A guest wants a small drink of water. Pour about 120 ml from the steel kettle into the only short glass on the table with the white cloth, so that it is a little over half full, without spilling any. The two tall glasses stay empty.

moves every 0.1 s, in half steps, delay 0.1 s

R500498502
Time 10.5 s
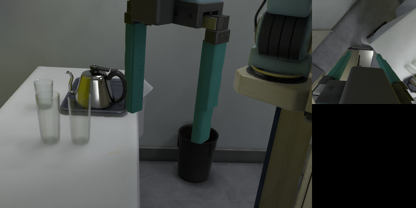C523 R506537330500600501425500566080e553445402

R500500512
R497504526500504500500e495490522
R493510550500506502500e487482542
R492516574498508502500e495476556
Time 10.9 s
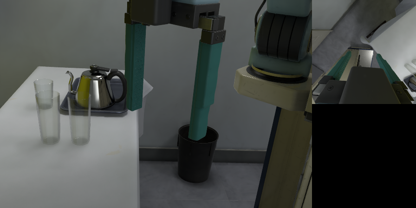C523 R505538336500600501427499568080e551443407

R490518590498510502500
R488520600500512502500
R488520604500512502500
R488522604500512500500
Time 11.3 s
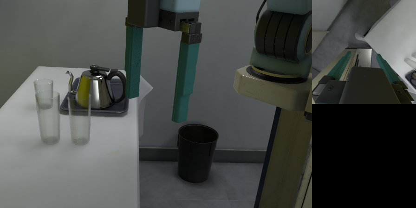C523 R502543357498600500433499574080e555437420

R488522604500512500500
R488522604500512502500
R488520604500512502500
R488522604500512502500
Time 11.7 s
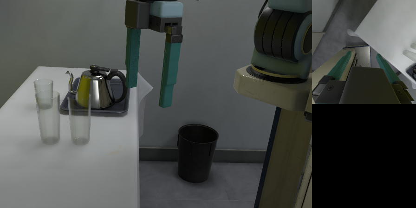C523 R500548380497600499440499580080e559434430

R488522604500512502500
R488522604500512502500
R488522602500512502500
R488522602500512502500
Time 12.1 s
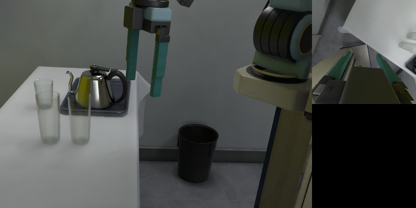C523 R497553403496600499448499585080e562432437

R486522604500512502500
R486522604500512502500
R488522604500512502500
R488522604500512502500
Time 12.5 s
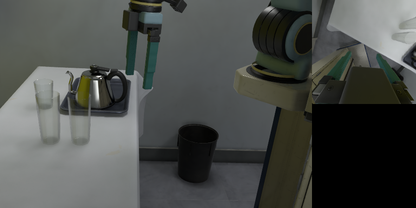C523 R494558426494600498456499590080e561432442

R488522604500512502500
R488522602500512502500
R488522604500512502500
R488522604500512504500
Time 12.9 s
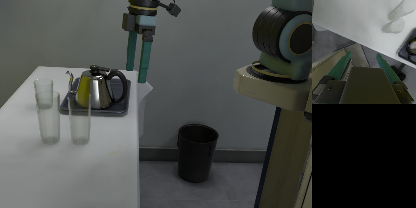C523 R491564449493600498464500593080e556433445

R488522604502512504500
R486522602502512502500
R486522602500512502500
R488520604500512502500
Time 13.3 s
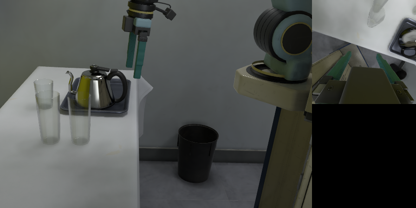C523 R489569472491600498473499596080e547435451

R488520604500514502500
R488522604500512502500
R488522604500512502500
R486522604500512502500
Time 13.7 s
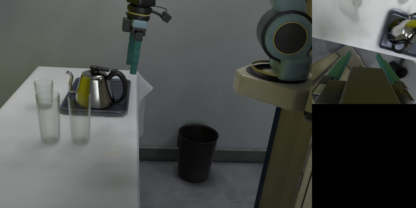C523 R486574495490599498482500598080e537440461

R486520602500512502500
R488520602500512502500
R488522604500512504500
R488522604502512504500
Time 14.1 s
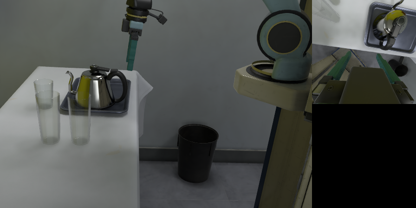C523 R483579518488599499491500600080e529447474

R490520600502512502500
R490518592500512502500
R492516576500510502500
R493510552500506502500
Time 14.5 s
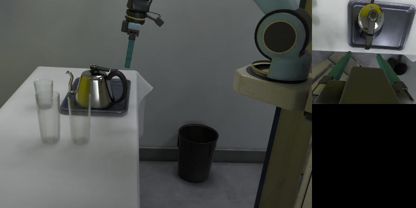C523 R481584539487599500500500600080e524455486

R497504528
R500500510
hold
hold
R500498500
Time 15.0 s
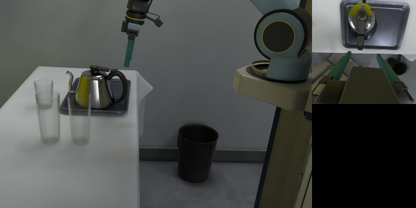C523 R480584542486599500501500600080e523457488

hold
R500504496
R500512490500502504500
R496526484500502506500
R494540482500500508495
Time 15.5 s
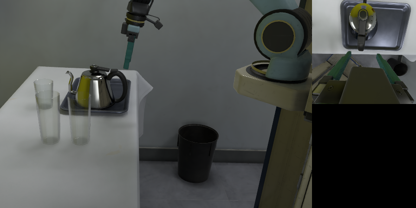C523 R480588540484599500502500600080e523457489

R486554484500500508500e487524522
R478562493500500506477e477536529
R474568497
R474568501500500504480
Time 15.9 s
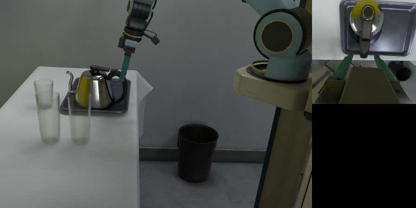C523 R475601538480598500502500600057e519465496

R476558499
R480546500
R484534500
R490524500500500502500
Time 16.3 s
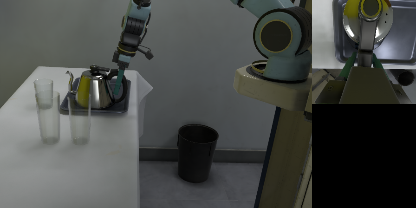C523 R471613538479598500501500600046e515473501

R496514498
hold
hold
R500498500500500500460
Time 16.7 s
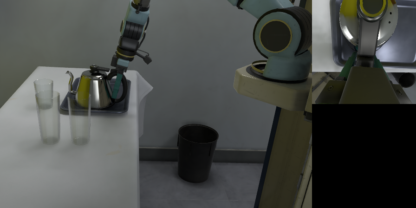C523 R470615538478598500501501600046e515475502

R500498500500500500460
R502498500500500500460
hold
hold
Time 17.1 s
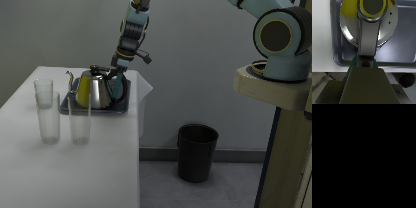C523 R470615538478598500501501600027e515475502

hold
hold
hold
R500490500
R500478500500500502500
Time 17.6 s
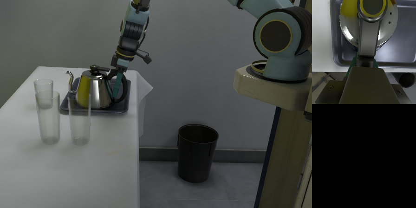C523 R470615538478598500501501600027e515475502

R500460500
R494440498502500506500
R490426490
R493414478500502508500
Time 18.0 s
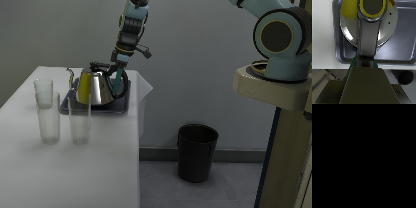C523 R470607538480598500502500600027e515469496

R489436454500504504500
R484468432500504502500
R484490430498504500500
R487492444498502502500
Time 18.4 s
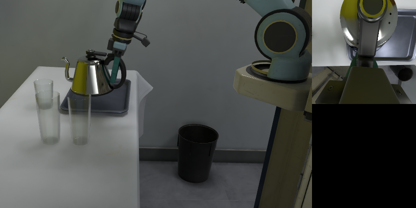C523 R468598527483599501505500600027e513463483

R489494460500502504500
R493492474
Re504496500
R498490496500500510500
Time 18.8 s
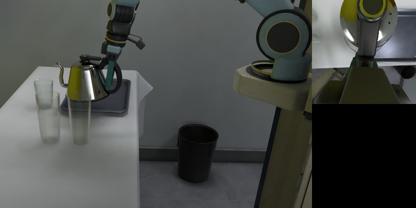C523 R466599519486599501506500600027e512462479

hold
hold
R498488500500500510500
hold
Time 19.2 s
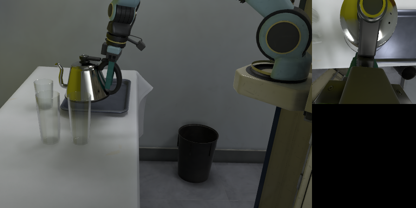C523 R466599519484599501506500600027e512462480

hold
R498488498500500504500
R496488500500500502500
R492488500500500500500
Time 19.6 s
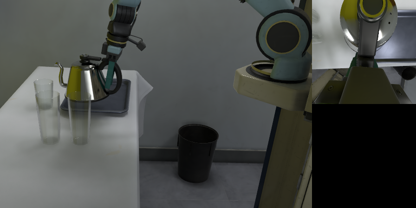C523 R466599519485599501506500600027e511462478

R490488500500500498500
R490488500500500494500
R492486500500502494500
R490486500500500494500
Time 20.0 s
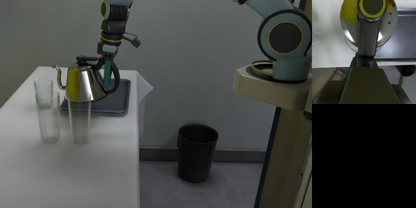C523 R464598519494600501507500600027e506466473

R492484500500500494500
R492482500500500494500e475522479
R494482500498500494500e478520483
R494480500500500494500e486514492
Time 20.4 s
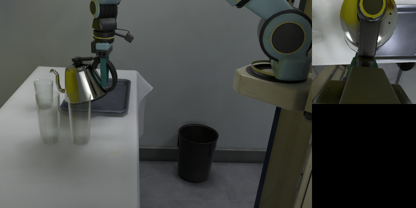C523 R463597519505600499507500600027e500471468

R498474502502500494500e492510498
R496474498500500494500e492510498
R498474500500500494500e492508500
R498474500502500496500e494504502
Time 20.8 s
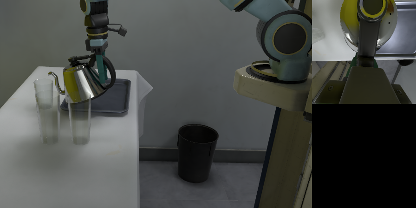C523 R462594519516599498507500600027e497474465

R498476500502500498500e496502502
R498480500e498500506
R498484500500500504500e500498506
Re502498508
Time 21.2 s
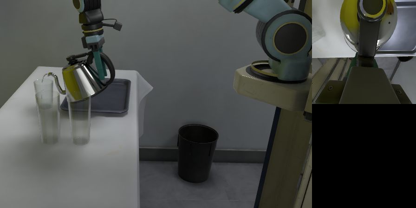C523 R462591519521598498507500600026e496476465

R500488498e502494508
Re504494508
Re504496508
Re504498506
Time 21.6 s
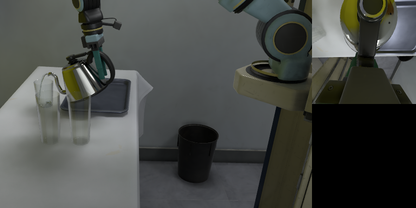C523 R462591519522598498507500600026e496475465

Re504498506
Re504498506
Re504498506
Re504498506
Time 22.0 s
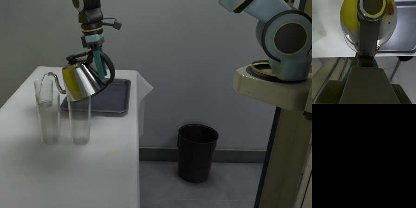C523 R462591519522598498507500600026e496475465

Re504498506
Re504498506
Re504498506
Re502498506
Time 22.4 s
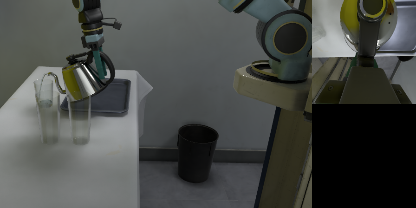C523 R462591519522598498507500600026e496475465

R500488500502498504500e500498506
R498484500e498500506
R498484500500500504500e498500506
R500484500e500498508
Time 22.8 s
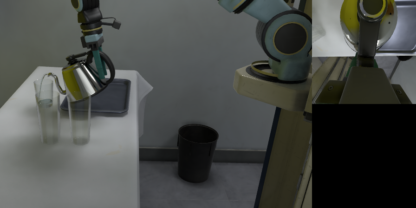C523 R462590519523597499506500600026e496476464

R500488498502500504500e500496508
R498488498502500504500e502498506
R498488498e502498508
Re502498508
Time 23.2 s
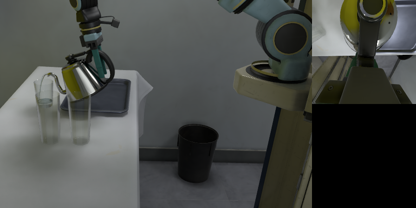C523 R462590519525597499507500600026e496476464

Re500496506
Re502498506
Re502498508
Re504498508
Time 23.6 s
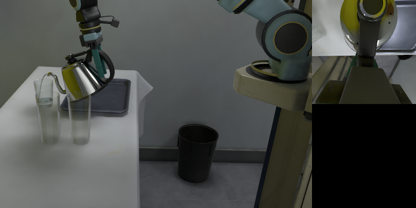C523 R462590519525597498507500600026e496476464

Re504498508
Re504498508
Re504498508
Re504498508
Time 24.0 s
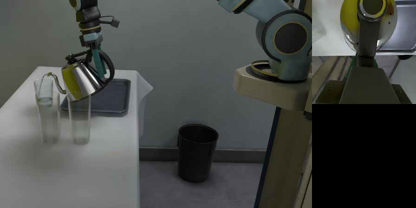C523 R462590519525597498507500600026e496476464

Re504498508
Re504498508
Re504498508
Re504498508
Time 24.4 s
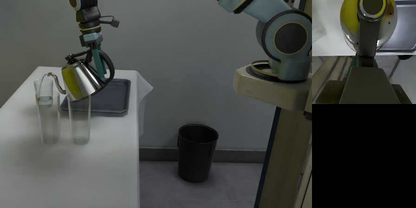C523 R462590519525597498507500600026e496476464

Re504498508
Re504498508
Re504498508
Re504498508
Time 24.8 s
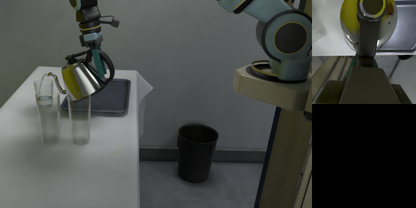C523 R462590519525597498507500600026e496476464

Re504498508
Re504498508
Re504498508
Re504498508
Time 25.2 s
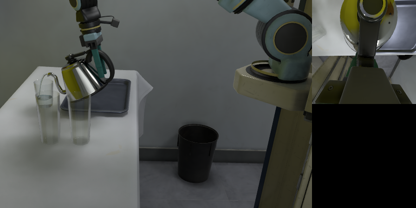C523 R462590519525597498507500600026e496476464

Re504498508
Re504498508
Re504498508
Re504498508
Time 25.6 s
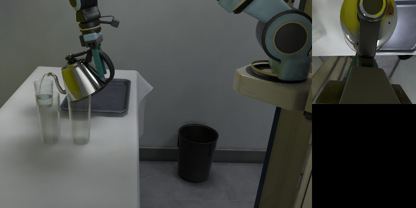C523 R462590519525597498507500600026e496476464

Re504498508
Re504498508
Re504498508
Re504498508
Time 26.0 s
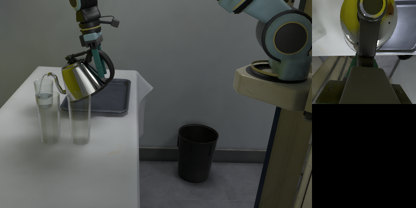C523 R462590519525597498507500600026e496476464

Re504498508
Re504498508
Re504498508
Re504498508
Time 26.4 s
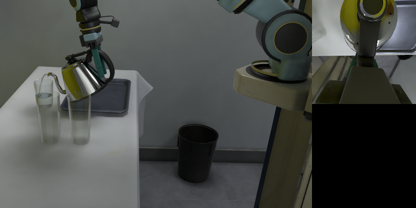C523 R462590519525597498507500600026e496476464

Re504498508
Re504498508
Re504498508
Re504498508
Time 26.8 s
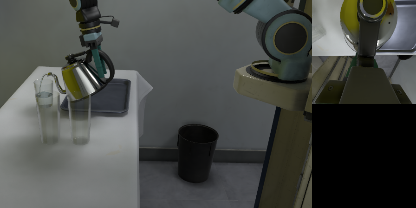C523 R462590519525597498507500600026e496476464

Re504498508
Re504498508
Re504498508
Re504498508
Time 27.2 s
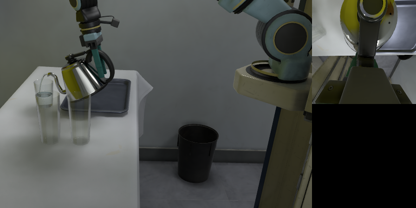C523 R462590519525597498507500600026e496476464

Re504498508
Re504498508
Re504498508
Re504498508
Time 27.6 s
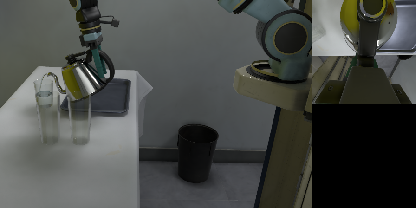C523 R462590519525597498507500600026e496476464

Re504498508
Re504498508
Re504498508
Re504498508
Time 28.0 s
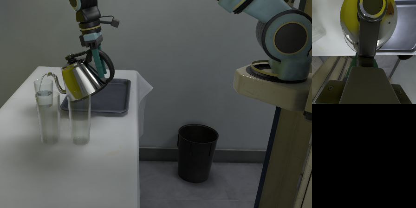C523 R462590519525597498507500600026e496476464

Re504498508
Re504498508
Re504498508
Re504498508
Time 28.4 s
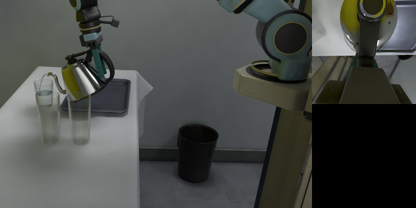C523 R462590519525597498507500600026e496476464

Re504498508
Re504498508
Re504498508
Re504498508
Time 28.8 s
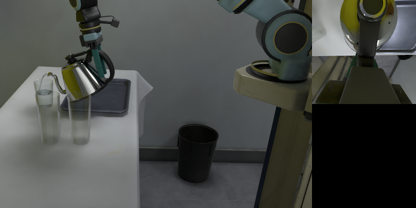C523 R462590519525597498507500600026e496476464

Re504498508
R500488500e500496508
R500486500502500504500e500498508
Re502500506
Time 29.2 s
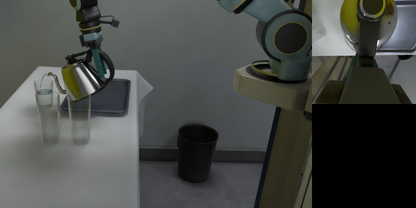C523 R462589519525597498507500600026e496477464

R498488498500500504500e498500506
R498486500500500504500e498498506
R498486500e498498506
R500486500500500504500e500498506
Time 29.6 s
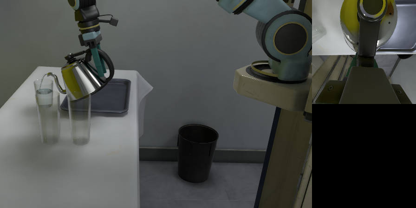C523 R462589519527596498507500600026e495477464

Re500500506
R500488500502500504500e498498506
R498486500502500504500e498498506
R498486500e498498506
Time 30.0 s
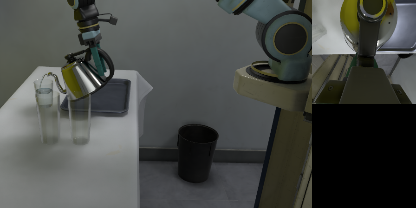C523 R462588519529596498507500600026e495478464

R500488500500500504500e500496508
R502496498500500508500e502492508
R502506500502500516500e508484508
R504512498503500522500e514476510
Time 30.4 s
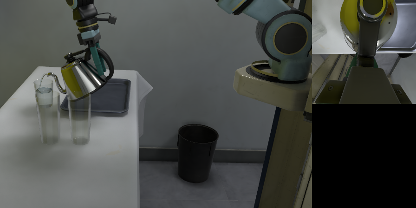C523 R462589519527596498507500600026e495477465

R504516498503500524500e516476512
R502516498503500526500e518478516
R502516500503500526500e518480518
R502510500503500524500e518480520
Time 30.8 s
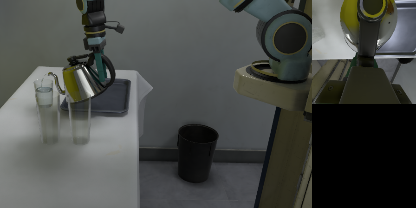C523 R462595519513599499507500600026e499473466

R504502500503500522500e521478522
R506498498503498522500e527472525
R508496500503500526500e535468533
R512496504501500530500e545466545
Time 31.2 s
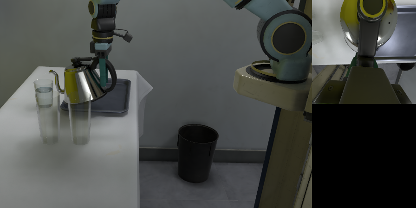C523 R463598519499600500507500600026e504468470

R518494512503500532500e555464561
R521486540503498528500e558472575
R522482570503496522500e554488585
R518496582500496518500e544506587
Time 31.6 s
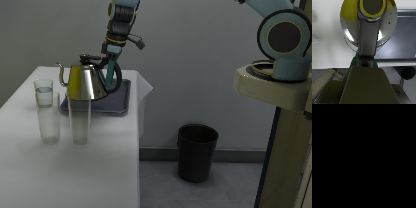C523 R467598525482598501505500600026e513463484

R514514574500496516500e532522585
R507534546e518532572
R502546518502500508500e509536558
R498544502e505534546
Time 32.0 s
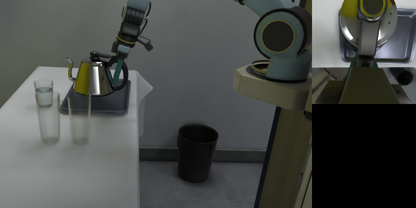C523 R470605538476597500503500600026e515470497

R498532500e507526540
R498520498e513518536
R500512498e517512532
R500500500e517506526
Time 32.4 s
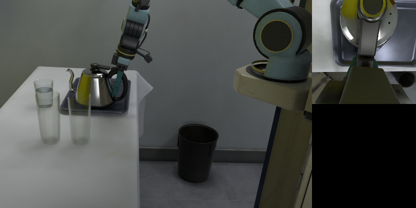C523 R470614539476597501503500600026e513475501

R500494500e517500522
Re516500520
Re516502520
hold
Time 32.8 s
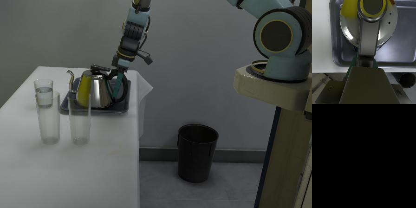C523 R470615539476597500503500600027e514475501

hold
R498500500500500500518
hold
hold
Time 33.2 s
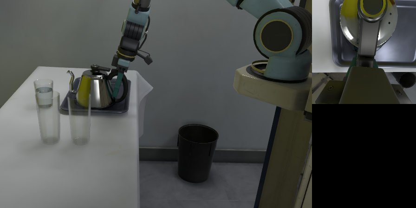C523 R470615539478597500502500600032e512475500

hold
R502498498500500500536
R506488498
R510476498
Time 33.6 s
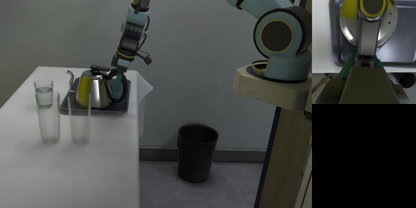C523 R470614539477597500503500600058e513475500

R518458500500498496500
R524442499500498494500
R528432497500500492500
R532426497500500492500
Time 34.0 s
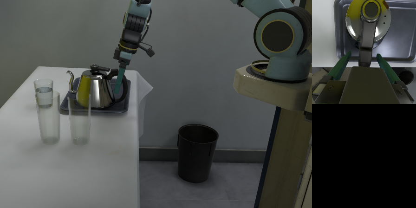C523 R474604539479598500502500600080e515466493

R530426497500500492500
R530434499500500492500
R522452499
R514466500500500496500
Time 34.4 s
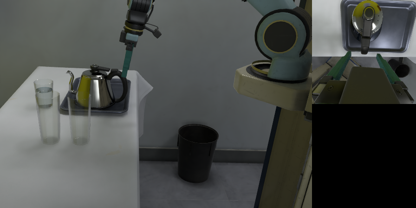C523 R480589538485599501502500600080e520458485

R508482500
hold
R500498500
hold
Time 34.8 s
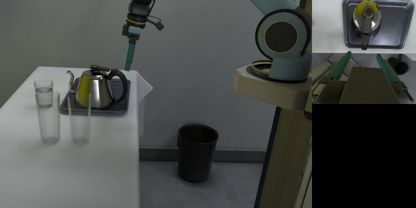C523 R482586538486599500502500600080e520457484

hold
hold
hold
hold
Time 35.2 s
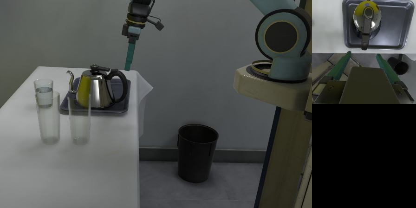C523 R481586538486599500502500600080e520457484

hold
hold
hold
hold
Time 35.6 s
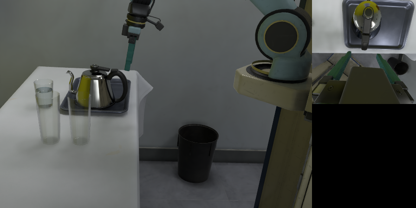C523 R481586538486599500502500600080e520457484

hold
hold
hold
hold
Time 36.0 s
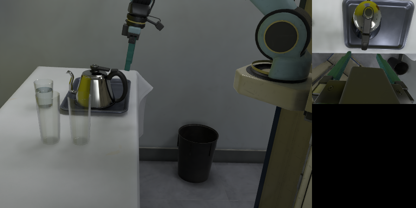C523 R481586538486599500502500600080e520457484

hold
hold
hold
hold
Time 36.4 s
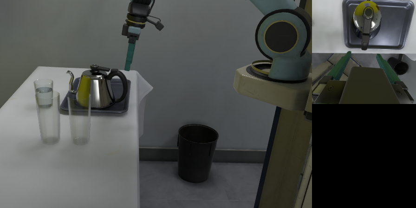C523 R481586538486599500502500600080e520457484

done
